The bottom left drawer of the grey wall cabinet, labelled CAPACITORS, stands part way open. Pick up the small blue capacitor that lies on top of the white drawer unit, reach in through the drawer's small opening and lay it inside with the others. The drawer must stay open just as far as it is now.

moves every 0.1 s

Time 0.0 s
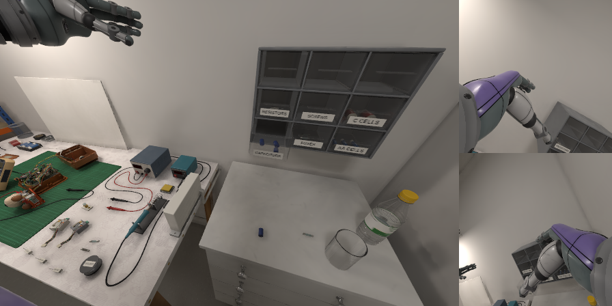C536 R590494266423529557544459580096t515488623i521606624m504606625r487607622e613566229 L452493347592527529520533408096t515512623i521394624m504394625r487393622e383548272

hold
Lm500502500
Li498500500m500519499r500511501
Li496500500m500544485r500542494
Li495500500m502556462r502564467
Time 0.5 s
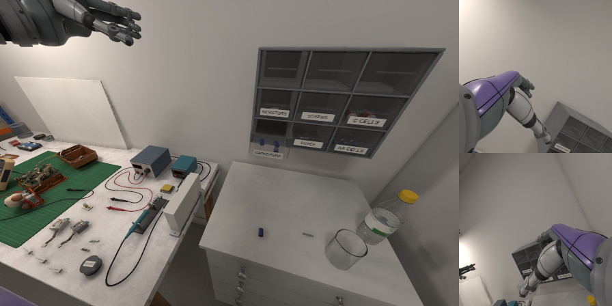C536 R590494266423529557544459580096t515488623i521606624m504606625r487607622e613566229 L452494347592527529520533408093t515512623i519394624m504414623r487408622e383548272

Lm502543456r503553448
Li498500500m502519467r503526454
Lr501503475
Lm500501494r500500492
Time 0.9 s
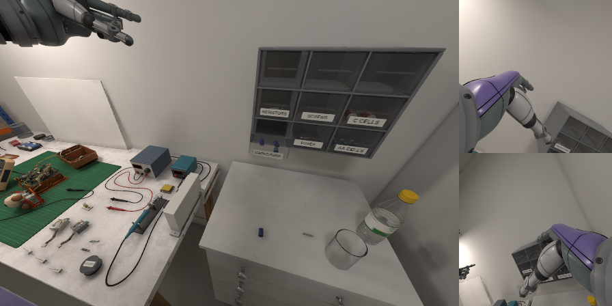C536 R590494266423529557544459580096t515488623i521606624m504606625r487607622e613566229 L452494347592527529520533408072t515512623i516395624m506456578r490460569e383548272

Li499501500m500500496r500499496
L504503499501501502500t500494501i499506501r500500498
L509509497503503504500t500489501i500511501
L516516496504505507500t500488501i500514501
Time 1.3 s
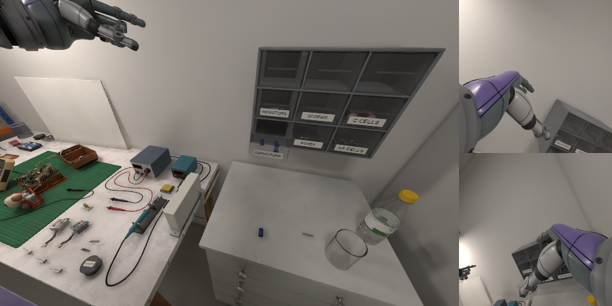C536 R590494266423529557544459580096t515488623i521606624m504606625r487607622e613566229 L455496346591530528516537408059t515504624i515404625m506456575r490460566e384549273

L521521495506506509500t500487500i500513500
L526526493507508511500t500487500i500513500
L529530491508509513500t500487500i500512500
L531532490509509514500t500486500i500513500
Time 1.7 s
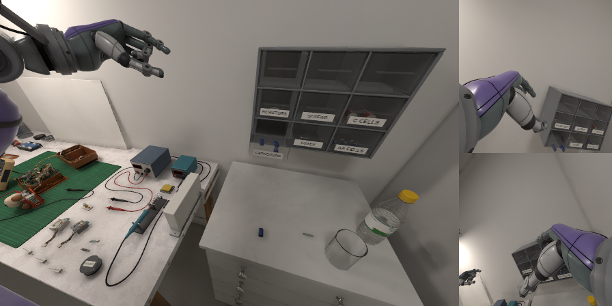C536 R590494266423529557544459580096t515488623i521606624m504606625r487607622e613566229 L465506343588541522501546411039t515491624i515418625m506456575r490460566e385553274

L531532489509510514500t500488500i500512500
L531533489509510514500t500490500i500510500
L529533489509510513500t500492500i500505500
L530535488509510514500t500502500i500501500
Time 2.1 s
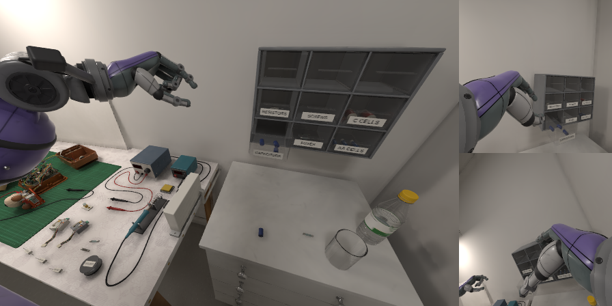C536 R590494266423529557544459580096t515488623i521606624m504606625r487607622e613566229 L479523337580558516475557421019t515477624i515430625m506456575r490460566e387557275

L529534488509510513500t500491498i501512497m500500498r500500498
L529534488509510513500t500499500i500502500m500500499r500500499
L528535487509510513500t500492499i500506499
L527535487509510514500t502481495i502516495m500500498r500500498
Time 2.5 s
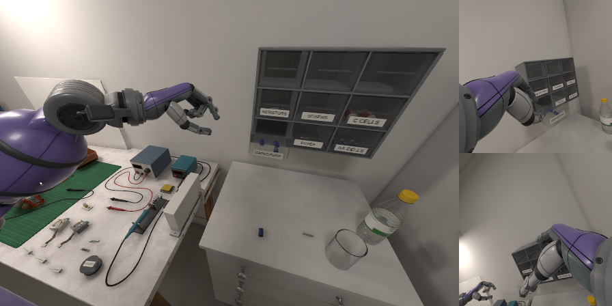C536 R590494266423529557544459580096t515488623i521606624m504606625r487607622e613566229 L491539331570570514453559435012t515473624i516436624m506456573r490460565e390560278

L527535487510510514500t500497500i500502500m500500501r500500501
L526535488509510513500t500505502i499493502
L525536487509510513500t499512503
L524536487509510513500
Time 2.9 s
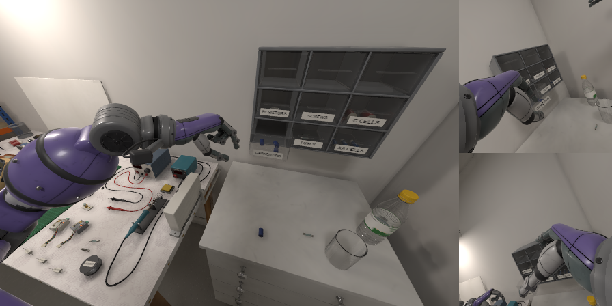C536 R590494266423529557544459580096t515488623i521606624m504606625r487607622e613566229 L501554326557581515433556452013t515473624i515433625m506456574r490460566e396565282

L523535487509510512500
L523536487509510512500
L522536488509510513500
L521536488510511513500
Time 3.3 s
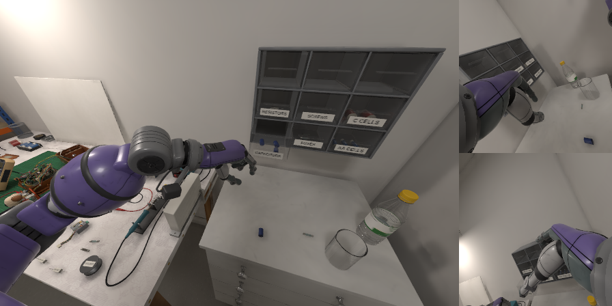C536 R590494266423529557544459580096t515488623i521606624m504606625r487607622e613566229 L511570321543588520417548470015t515475624i515432626m506456574r490460566e404571286

L520536489510511513500
L519536489509510513500
L519536489509510512500
L517536490509510512500
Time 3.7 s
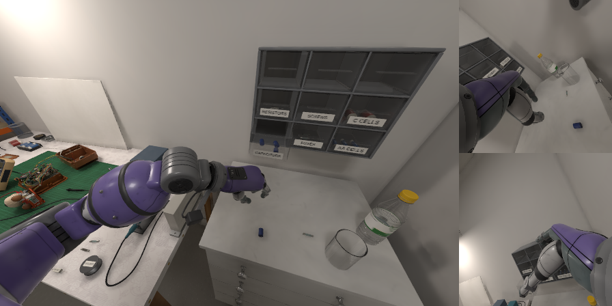C536 R590494266423529557544459580096t515488623i521606624m504606625r487607622e613566229 L518586316531591527406534490015t515475624i515432626m506456574r490460566e412576289

L516537491510511513500
L514536493510511513500
L513537494510510512500
L511534495509510511500
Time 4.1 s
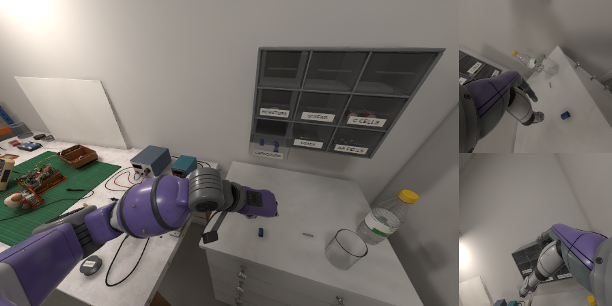C536 R590494266423529557544459580096t515488623i521606624m504606625r487607622e613566229 L524602314519591537402516509015t515475624i515432626m506456574r490460566e420580291

L508529497508509510500
L505524499506507509500
L503518500505505507500
L502514500504504505500
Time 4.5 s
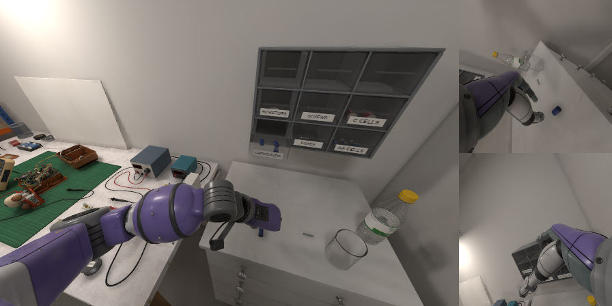C536 R590494266423529557544459580096t515488623i521606624m504606625r487607622e613566229 L526611314511589544402503520015t515475624i515432626m506456574r490460566e425582292

L501510500503503504500
L501505500
hold
hold
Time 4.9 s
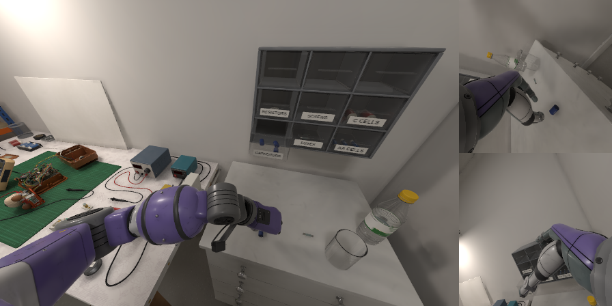C536 R590494266423529557544459580096t515488623i521606624m504606625r487607622e613566229 L526613314510589545402500522015t515475624i515432626m506456574r490460566e426582292

L499502501
L500510502
L500518502
L500521502
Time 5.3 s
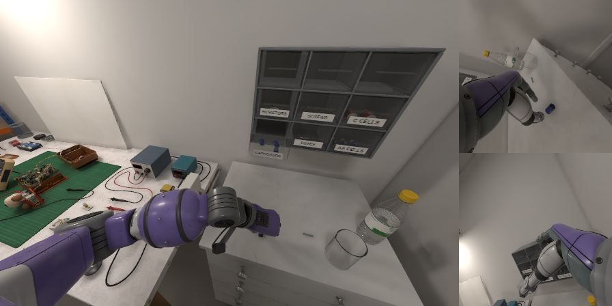C536 R590494266423529557544459580096t515488623i521606624m504606625r487607622e613566229 L526618314510589545402500522015t515475624i515432626m506456574r490460566e426584291

L500521503
L501519503
L501517503
L501513502
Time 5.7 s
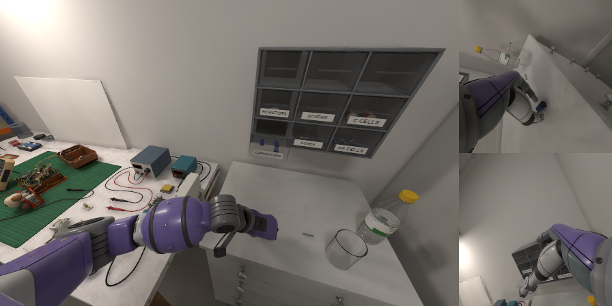C536 R590494266423529557544459580096t515488623i521606624m504606625r487607622e613566229 L526626316510589545402500522015t515475624i515432626m506456574r490460566e426586289

L500509501
L500506500
L500504500
L500503500
hold
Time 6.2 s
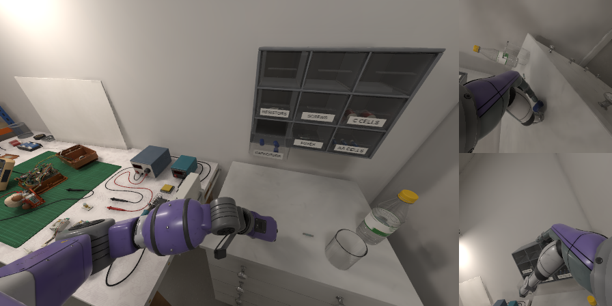C536 R590494266423529557544459580096t515488623i521606624m504606625r487607622e613566229 L526628316510589545402500522015t515475624i515433625m506456574r490460566e426587288

Li500499500
Lt500499500
Lt500496500i500503500
Lt500495500i500505500
L500502500t501495500
Lt501495500i501506500
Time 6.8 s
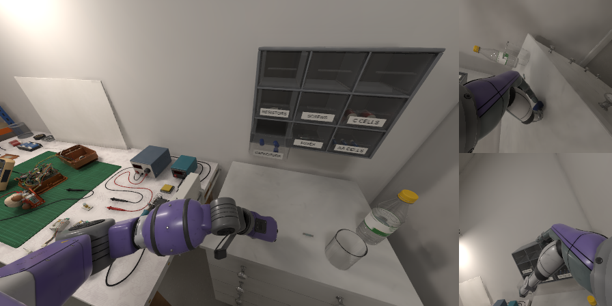C536 R590494266423529557544459580096t515488623i521606624m504606625r487607622e613566229 L526628316510589545402501522010t514471624i515435626m506456574r490460566e426587288

Lt501496500i501507500
Lt501496500i501507500
Lt500496500i501509499
Lt500496500i501510499
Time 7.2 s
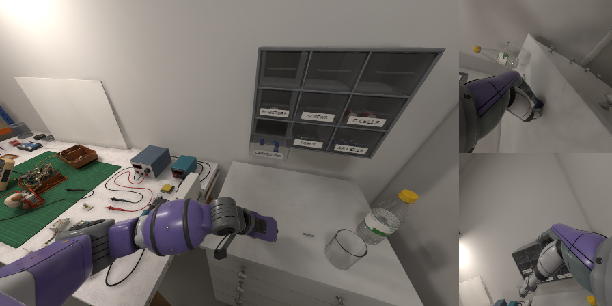C536 R590494266423529557544459580096t515488623i521606624m504606625r487607622e613566229 L527628316511589545402501522004t515466625i515439627m506456574r490460566e426587288

Lt500496500
Lt500497499i501508498
Lt501493497i502511496m500500497r500500497
L498502501
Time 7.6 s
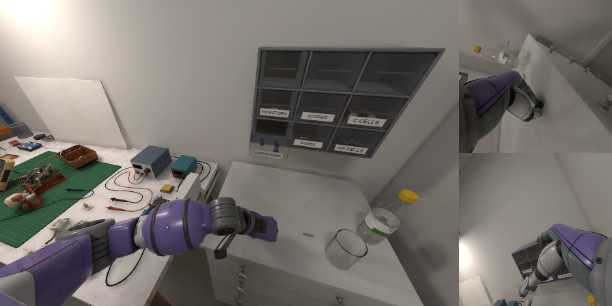C536 R590494266423529557544459580096t515488623i521606624m504606625r487607622e613566229 L527628316511589545402501522003t515466624i515441627m506456573r490460565e426587288

Lt501490497i502512496m500500497r500500497
L499499500i502512497m500500497r500500497
L499495500t501490498m500500497r500500497
L500489500t501492498i502510497m500500497
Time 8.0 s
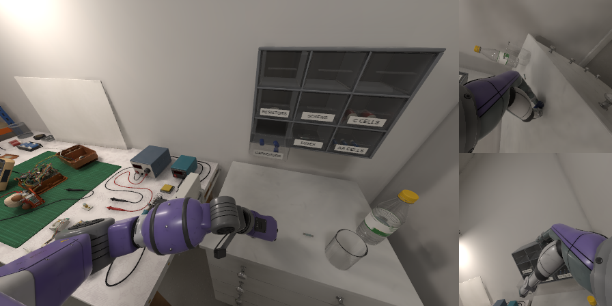C536 R590494266423529557544459580096t515488623i521606624m504606625r487607622e613566229 L526627316510589545402500522003t515467625i516442627m506456569r490460561e426586288

L500483500t501493499i501508498m500500497r500499498
L500477500
L500476500m500500499r500499500
L500484501t501492498
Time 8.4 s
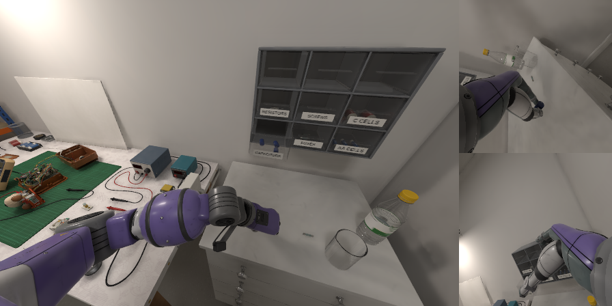C536 R590494266423529557544459580096t515488623i521606624m504606625r487607622e613566229 L526617316510589545402500522003t515467625i516442627m506456567r490459560e426584291

L500495500
hold
hold
L500491501500500501500
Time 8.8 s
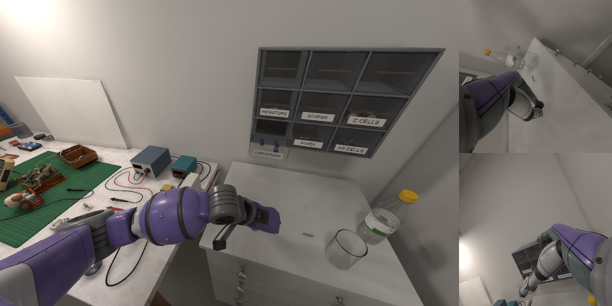C536 R590494266423529557544459580096t515488623i521606624m504606625r487607622e613566229 L526617316510589545402500522003t515467625i516441627m506456567r490458560e426583291

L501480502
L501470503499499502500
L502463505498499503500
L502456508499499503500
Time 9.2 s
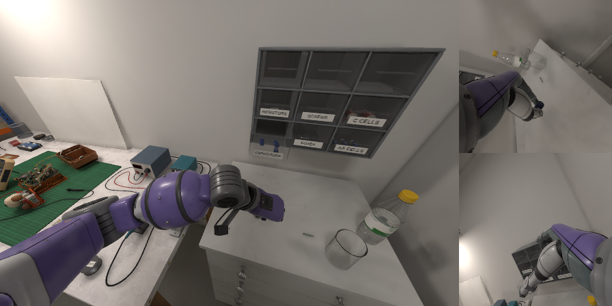C536 R590494266423529557544459580096t515488623i521606624m504606625r487607622e613566229 L527603318507590544402497521003t515467625i516441627m506456567r490458560e429579297

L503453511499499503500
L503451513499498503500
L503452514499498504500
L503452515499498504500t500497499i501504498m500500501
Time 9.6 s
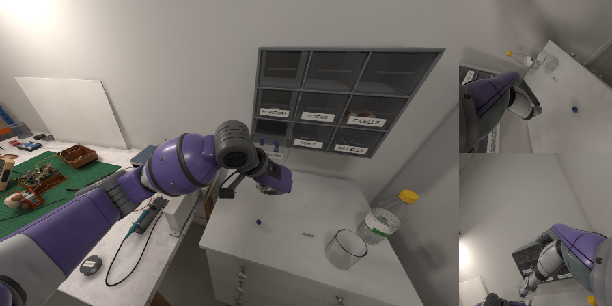C536 R590494266423529557544459580096t515488623i521606624m504606625r487607622e613566229 L528582323501590543402492518000t516461624i517448625m506456567r490458560e436568305

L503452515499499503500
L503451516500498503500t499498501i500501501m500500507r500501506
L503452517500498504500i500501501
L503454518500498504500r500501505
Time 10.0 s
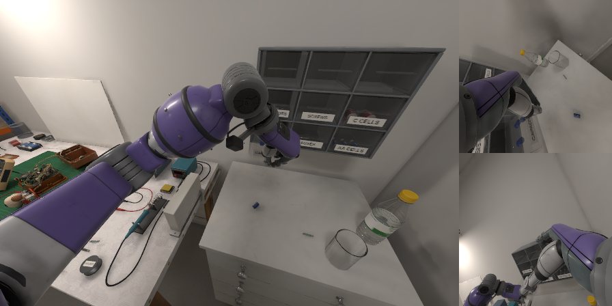C536 R590494266423529557544459580096t515488623i521606624m504606625r487607622e613566229 L528564329496590542402488516000t515461625i517447626m506456572r490460564e444554312

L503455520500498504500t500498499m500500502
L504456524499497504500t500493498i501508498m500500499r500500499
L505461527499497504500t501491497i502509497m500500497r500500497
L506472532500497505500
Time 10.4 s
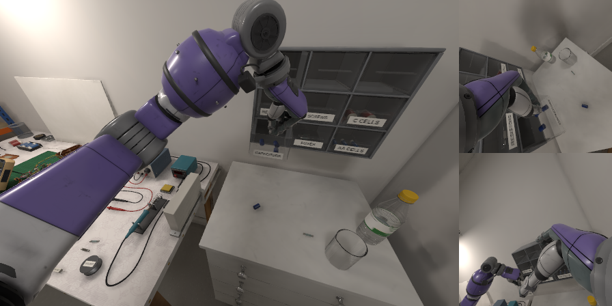C536 R590494266423529557544459580096t515488623i521606624m504606625r487607622e613566229 L530544341488591541402482513000t515460624i517449626m506456572r490460564e454539315

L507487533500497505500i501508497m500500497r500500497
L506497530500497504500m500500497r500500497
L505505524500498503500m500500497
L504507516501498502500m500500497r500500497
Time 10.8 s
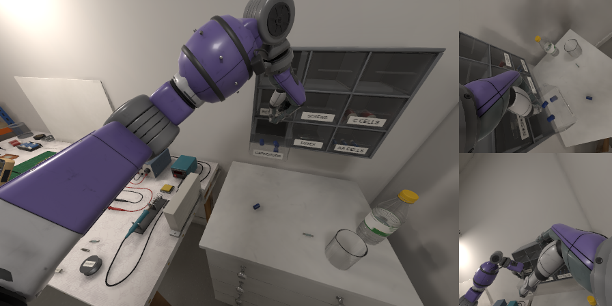C536 R590494266423529557544459580096t515488623i521606624m504606625r487607622e613566229 L532543351482590539403476510000t515459624i517449625m506456569r490460561e461532314

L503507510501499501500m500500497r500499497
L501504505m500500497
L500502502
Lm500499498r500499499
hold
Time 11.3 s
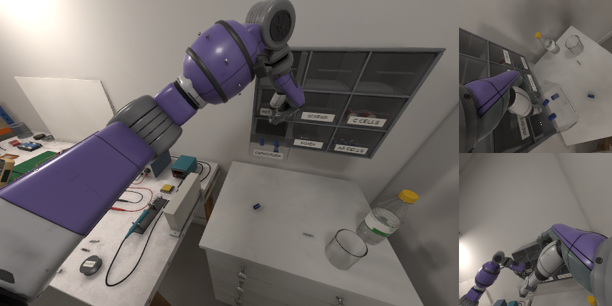C536 R590494266423529557544459580096t515488623i521606624m504606625r487607622e613566229 L533545354481590540403475509000t515459624i517449625m506455565r490458558e463532314

L499499498
L496495492500503499500t500498499i500502499m500501502r500500502
L493492483500507497500t500507500i499491501m500501507r500501505e485501502
L488495475500510496500t500514500i498481501m500502508r500501505
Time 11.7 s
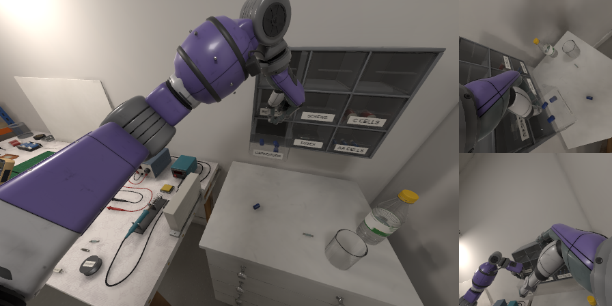C536 R590494266423529557544459580096t515488623i521606624m504606625r487607622e613566229 L531542349486590541404478515000t515462624i516445626m506456569r490459561e459532314

L485501469500513495500t500514500i498484500m500501507r500501506
L483516468500515494500i499490499m500500502r500501505
L483531468500517493500m500499502r500501503
L484543474499517494500
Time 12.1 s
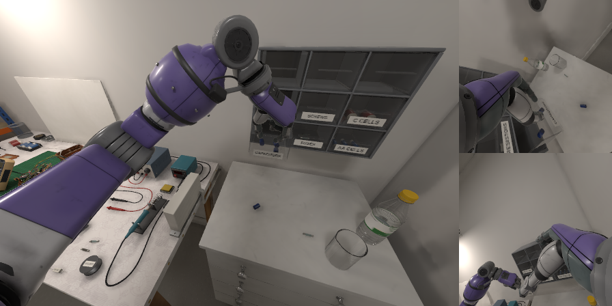C536 R590494266423529557544459580096t515488623i521606624m504606625r487607622e613566229 L525549337502590543407485534014t515474624i515432625m506457573r490460566e446544314

L486549481499517495500
L490553490499516495500
L493556498499515495500
L495557504500514496500
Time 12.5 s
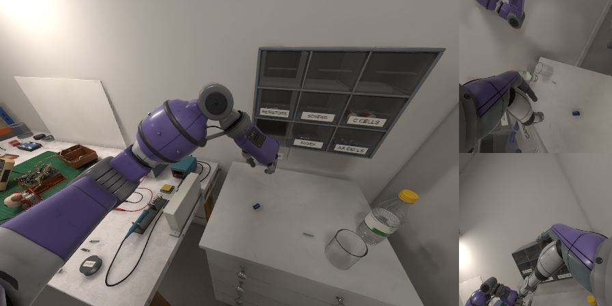C536 R590494266423529557544459580096t515488623i521606624m504606625r487607622e613566229 L521571332518590540417493555016t515474624i515432625m506456574r490460566e435561308

L496557508500514496500
L498556510500513496500
L499555512500513496500
L501548511501511497500
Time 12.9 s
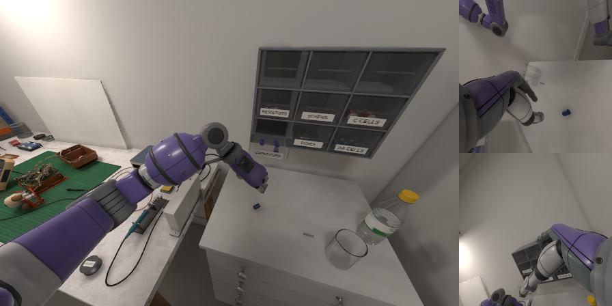C536 R590494266423529557544459580096t515488623i521606624m504606625r487607622e613566229 L521594336531588535429497570016t515474624i515432625m506456574r490460566e432572302

L502544509501510497500
L503534507501508497500
L502526505501506498500
L502519503501504499500
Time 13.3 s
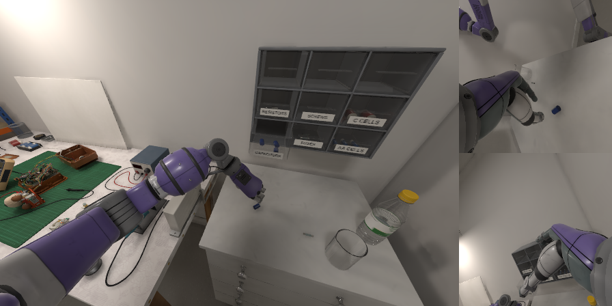C536 R590494266423529557544459580096t515488623i521606624m504606625r487607622e613566229 L522611339539586532438499579016t515474624i515432625m506456574r490460566e435577299

L502513502500502499500
L501507501
hold
hold
hold
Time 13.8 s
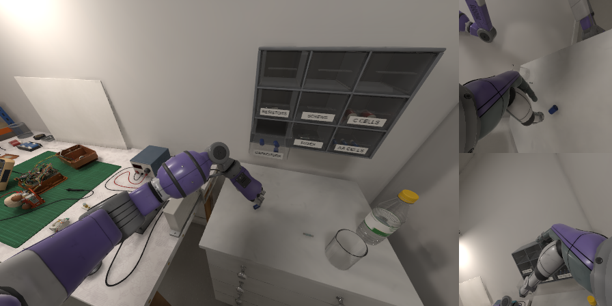C536 R590494266423529557544459580096t515488623i521606624m504606625r487607622e613566229 L523613339540586531439500579016t515474624i515432625m506456574r490460566e437579299

L502509501501504499500
L503518503502507497500
L504522503503507496500
L503521503503506497500
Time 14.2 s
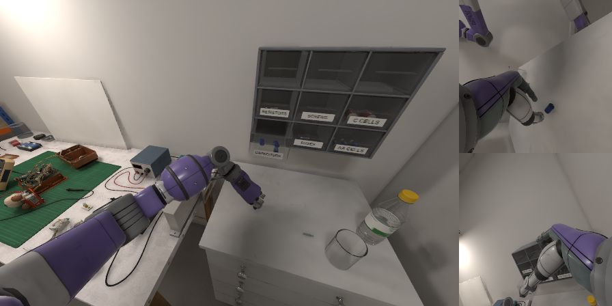C536 R590494266423529557544459580096t515488623i521606624m504606625r487607622e613566229 L524618340545584530444500583016t515474624i515432625m506456574r490460566e439580298

L504519502501504498500
L504516502
L504513502
L502509501
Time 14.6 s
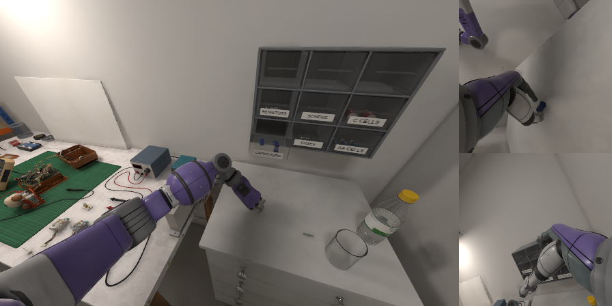C536 R590494266423529557544459580096t515488623i521606624m504606625r487607622e613566229 L526626341548583529449500586016t515474624i515432625m506456574r490460566e443582297

L501506501
L500505500
hold
hold
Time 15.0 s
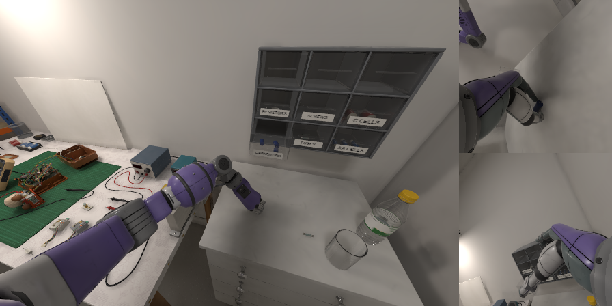C536 R590494266423529557544459580096t515488623i521606624m504606625r487607622e613566229 L526628341548583529448500586016t514474624i515432625m506456574r490460566e444583297

L500501500t501497500i500502500
Lt501495500i500504500
hold
Lt501495500i501505500
Lt501496500i501505500
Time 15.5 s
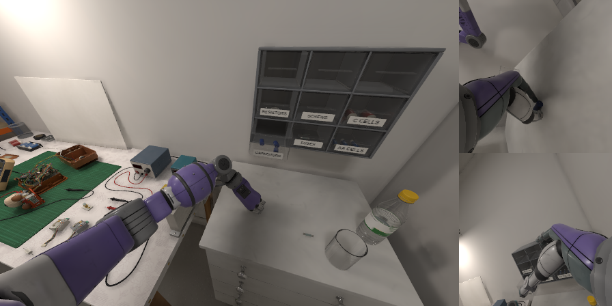C536 R590494266423529557544459580096t515488623i521606624m504606625r487607622e613566229 L526628341548582529448500586010t514470624i515435626m506456574r490460566e444583297

Lt501496500i501505500
Lt500496500i500506500
Lt500496500i500507500
Lt500496500i501507500
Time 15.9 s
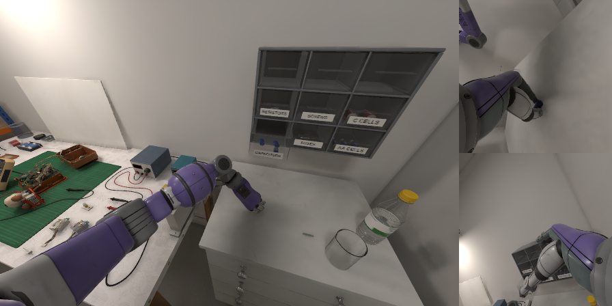C536 R590494266423529557544459580096t515488623i521606624m504606625r487607622e613566229 L526628341549582529448500586004t515466624i515438627m506456574r490460566e444583297

Lt501500500i501507499
Lt500496499i501507498m500500499
Lt501493497i502510496m500500497r500500497
L500501501
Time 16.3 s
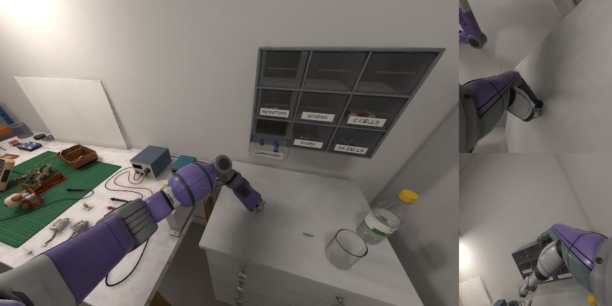C536 R590494266423529557544459580096t515488623i521606624m504606625r487607622e613566229 L526628341549582529448500586003t515466624i515440626m506456572r490460564e444583297

L499498501t501491497i502510497m500500497r500500497
L499494500m500500497r500500497
L500488500t501494499i501507499m500500497r500500497e495494504
L501483500i500506498m500500497r500499498
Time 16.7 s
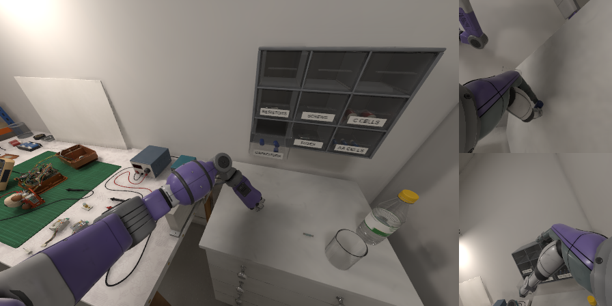C536 R590494266423529557544459580096t515488623i521606624m504606625r487607622e613566229 L526625341548583529448500586003t515466624i516441626m506456569r490460561e443582298

L500477501i500506498
L500476500
L500484500
hold
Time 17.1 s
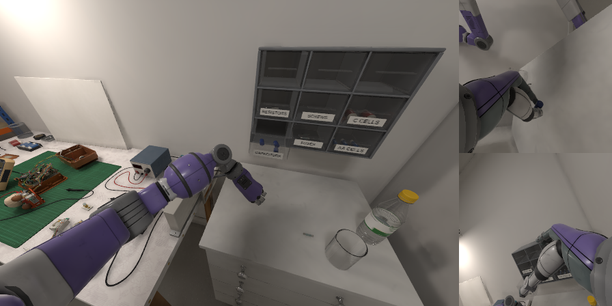C536 R590494266423529557544459580096t515488623i521606624m504606625r487607622e613566229 L526617341548583529448500586003t515466625i516441626m507456568r490459560e441579300

L500500500
hold
L500499500
L499494498501497501500
L498487496501494502500
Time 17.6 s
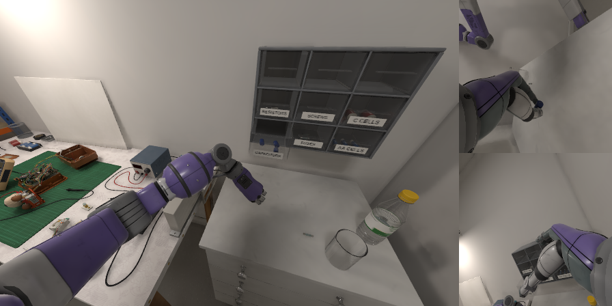C536 R590494266423529557544459580096t515488623i521606624m504606625r487607622e613566229 L526615341547583531446499584003t515466625i516441626m507456568r490459560e440579299

L498479493501490502500
L499470490501487503500
L500461488500486505500
L502454487499485506500
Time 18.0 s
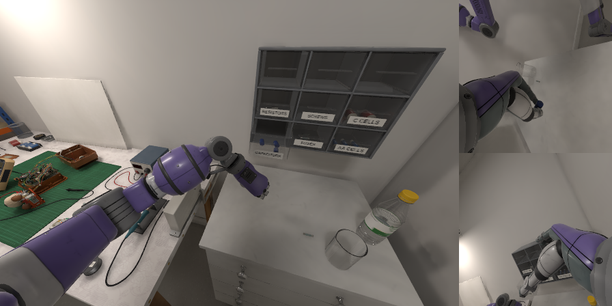C536 R590494266423529557544459580096t515488623i521606624m504606625r487607622e613566229 L525601337535585540431494572003t515466625i516441626m507456568r490459560e434576300

L503450486499485506500
L503451487499485506500
L504450490498486506500t501492498
L504450492498487506500t500491498i501507498
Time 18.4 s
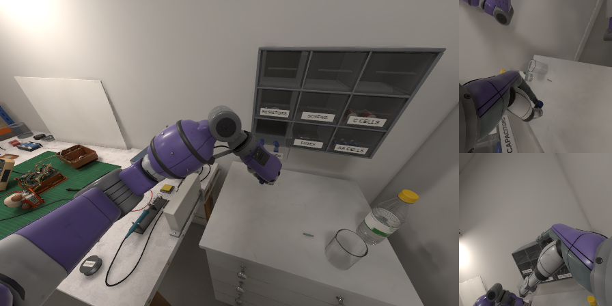C536 R590494266423529557544459580096t515488623i521606624m504606625r487607622e613566229 L526580332518588544418489556003t515466624i516440626m507456568r490459560e436567306

L505447495498486505500t500492498
L505448499499486505500t500494499i501506499
L506449505499487505500
L507450511499487505500t501494498
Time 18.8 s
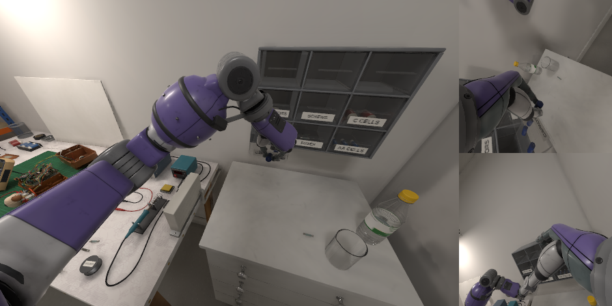C536 R590494266423529557544459580096t515488623i521606624m504606625r487607622e613566229 L527558333502589545410483539003t515466625i516440627m507456568r490459560e445553312

L508453518499486504500
L509458525499485504500
L510470531499486504500
L510484533500488503500t501493498i501508497
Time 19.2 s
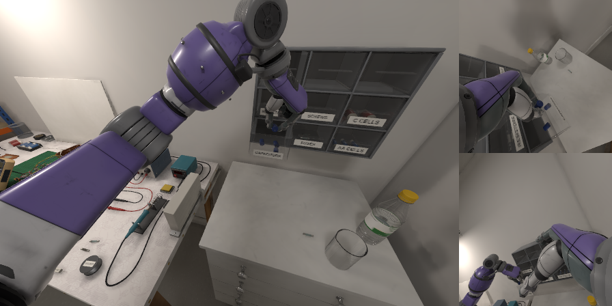C536 R590494266423529557544459580096t515488623i521606624m504606625r487607622e613566229 L531542344488590542405478520003t515466624i516440627m507456568r490459560e457537315

L508496530500490502500t501492498
L507504524500492502500i501509497m500500499r500499499
L505508517501494502500t501491498m500500498r500499498
L503507511
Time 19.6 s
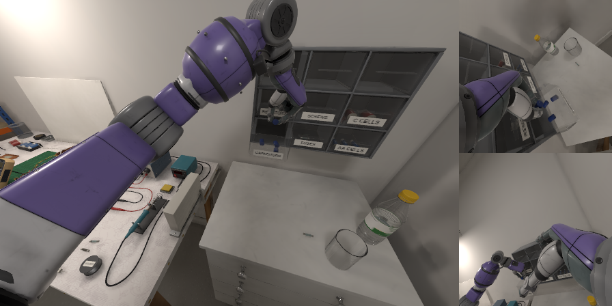C536 R590494266423529557544459580096t515488623i521606624m504606625r487607622e613566229 L533544353481590540404475509002t515465624i515440626m507456566r490458559e463532314

L501504505501499500500t501492498i501508498
Lt501494498i501506498
Lm500500501r500500501
hold
L500502501499499500500m500500502
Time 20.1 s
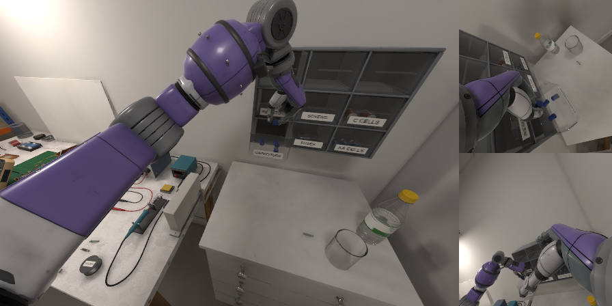C536 R590494266423529557544459580096t515488623i521606624m504606625r487607622e613566229 L533544353481589540404475509003t515466624i516440626m507456566r490458559e463533314

L500507502495498500500
L499513502491497500500
L497518502491496500500
L496522503494495500500e495510500
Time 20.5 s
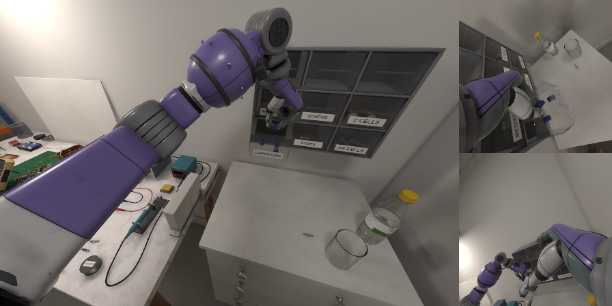C536 R590494266423529557544459580096t515488623i521606624m504606625r487607622e613566229 L533548354479593532403476508003t515465624i516440626m507456568r490458559e464534314

L494523504495495499500e492511501
L494523504495496499500
L494522505495496499500
L495521506495495499500
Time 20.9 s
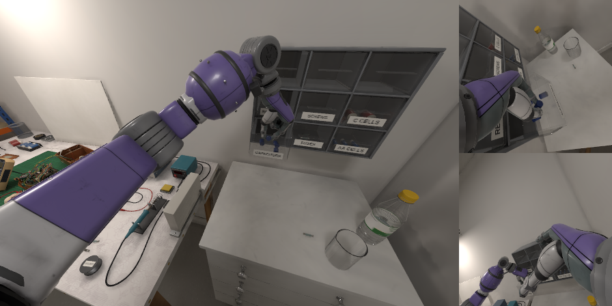C536 R590494266423529557544459580096t515488623i521606624m504606625r487607622e613566229 L531558355478595523403477503003t515465624i516440626m507456568r490458559e462539314

L495518505495495499500
L495517505495496499500
L497513504496497499500
L497511504497498499500
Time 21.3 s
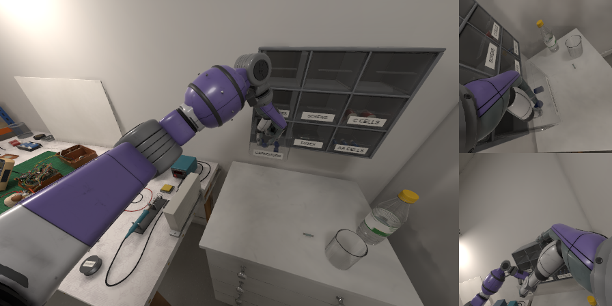C536 R590494266423529557544459580096t515488623i521606624m504606625r487607622e613566229 L528566357478597514402478498003t515465624i516440626m507456568r490458559e461543314

L499508502
L499506501500499500500
L500503500
hold
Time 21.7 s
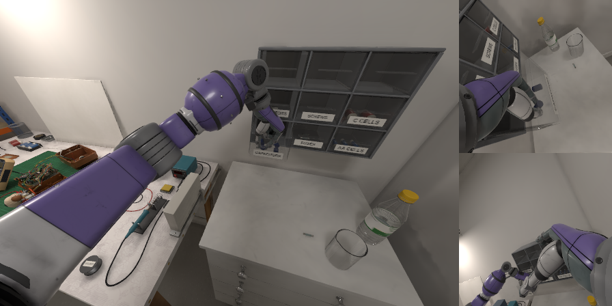C536 R590494266423529557544459580096t515488623i521606624m504606625r487607622e613566229 L528569358479597512402479497003t515466624i516440626m507456568r490458559e461544314

hold
Lt500495499i500505499r500501501
Lt500498500i500502500r500500501
Lt500501500i500499500r500499500
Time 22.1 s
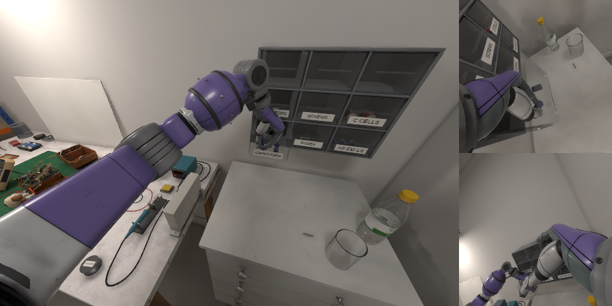C536 R590494266423529557544459580096t515488623i521606624m504606625r487607622e613566229 L528569358479597512402479497003t515466624i515440626m507456568r490459560e461544314

Lt500501500i500499500r500499499
Lt500502500i500498500
Lt500502500i500497500
Lt500504500i499495500
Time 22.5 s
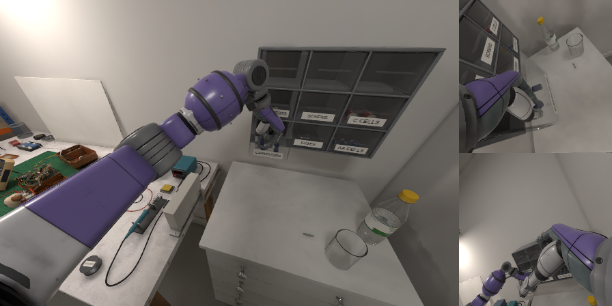C536 R590494266423529557544459580096t515488623i521606624m504606625r487607622e613566229 L528569358479597512402479497006t515468625i516438626m507456568r490458559e461544314

Lt500503500
Li499495500
hold
hold
Li500497500
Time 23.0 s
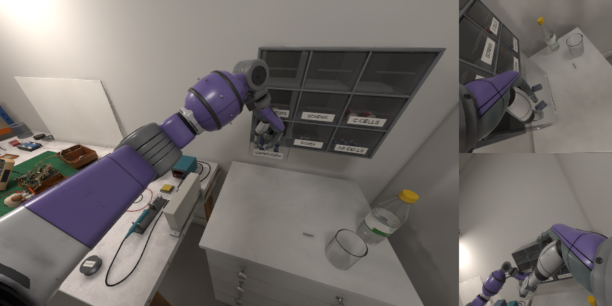C536 R590494266423529557544459580096t515488623i521606624m504606625r487607622e613566229 L528569358479597512402479497011t515471625i515434626m507456568r490458559e461544314

L500500500
L500498500
L501495499500501500500
L503489497502502500500i500501500m500500502r500501502
L504484495504504501500i500503500r500502504
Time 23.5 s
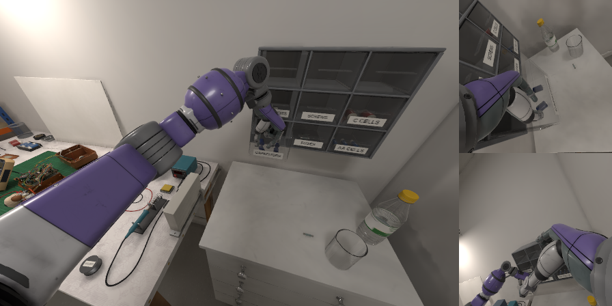C536 R590494266423529557544459580096t515488623i521606624m504606625r487607622e613566229 L528567357479597513402479498012t515471625i515432626m507456568r490458559e461543314

L506479493506505501500r500501505
L507476493507505502500m500500502r500501504
L507473494507506502500r500500503
L507470494506506501500i500501500m500500502
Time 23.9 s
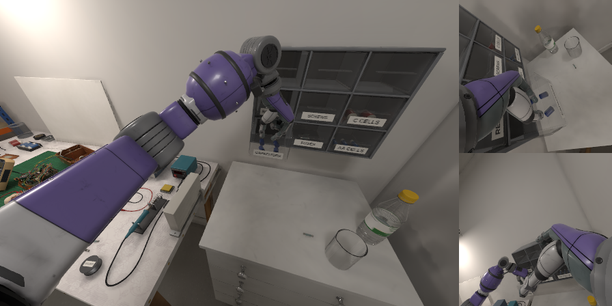C536 R590494266423529557544459580096t515488623i521606624m504606625r487607622e613566229 L531557355478594525403476504011t515471625i515435626m507456571r490460565e463538314

L507469495506506501500m499500502r500500501
L507469494506506501500m499500502e505478499
L502472487m500500502e496478500
L495479478501501500500e487486501
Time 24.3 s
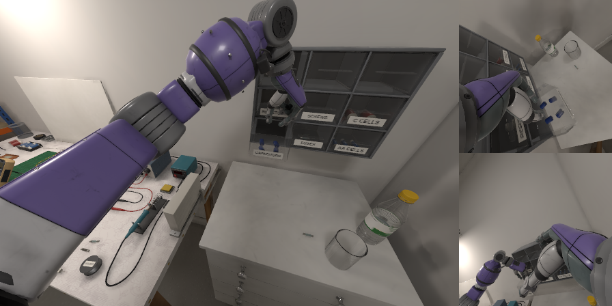C536 R590494266423529557544459580096t515488623i521606624m504606625r487607622e613566229 L533544352479592533404475509010t515471625i515435626m506456573r490460566e464529314

L490486468m500500502e484497502
L489490460e484501502
L489494460
L490496462e486499501
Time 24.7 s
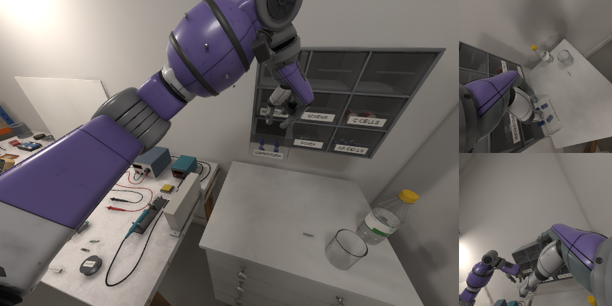C536 R590494266423529557544459580096t515488623i521606624m504606625r487607622e613566229 L529539336480592534404475509010t515471625i515435626m506456575r490460566e457529315

L492499472e485494500
L495500482
L498500491
hold
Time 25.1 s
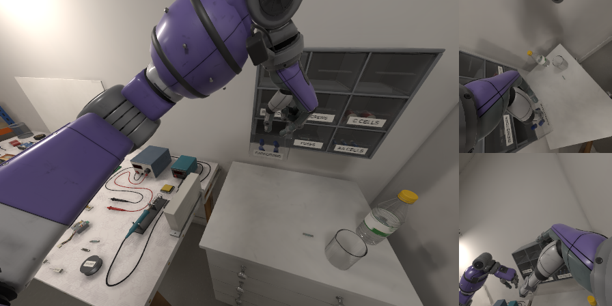C536 R590495266423529557544459580096t515488623i521606624m504606625r487607622e613566229 L527539328479592534404475509010t515471625i515435626m506456575r490460566e453528315

hold
hold
hold
hold
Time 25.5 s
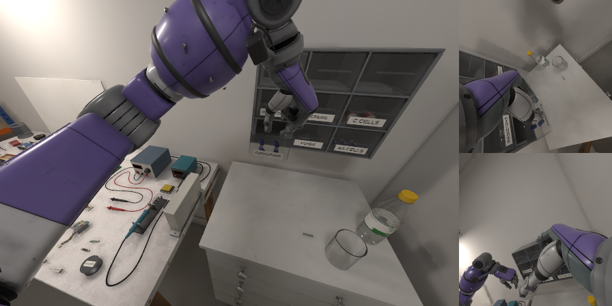C536 R590495266423529557544459580096t515488623i521606624m504606625r487607622e613566229 L527539328479592533404475509010t515471625i515435626m506456575r490460566e453528315

hold
hold
hold
hold
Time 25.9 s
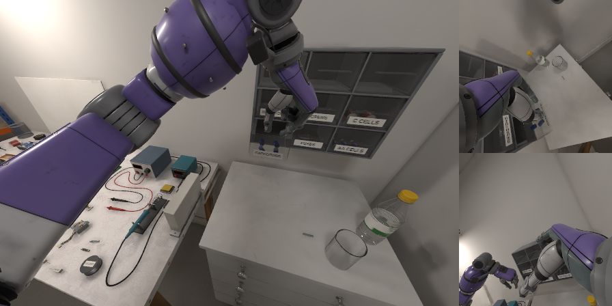C536 R590495266423529557544459580096t515488623i521606624m504606625r487607622e613566229 L527539328479592533404475509010t515471625i515435626m506456575r490460566e453528315

done
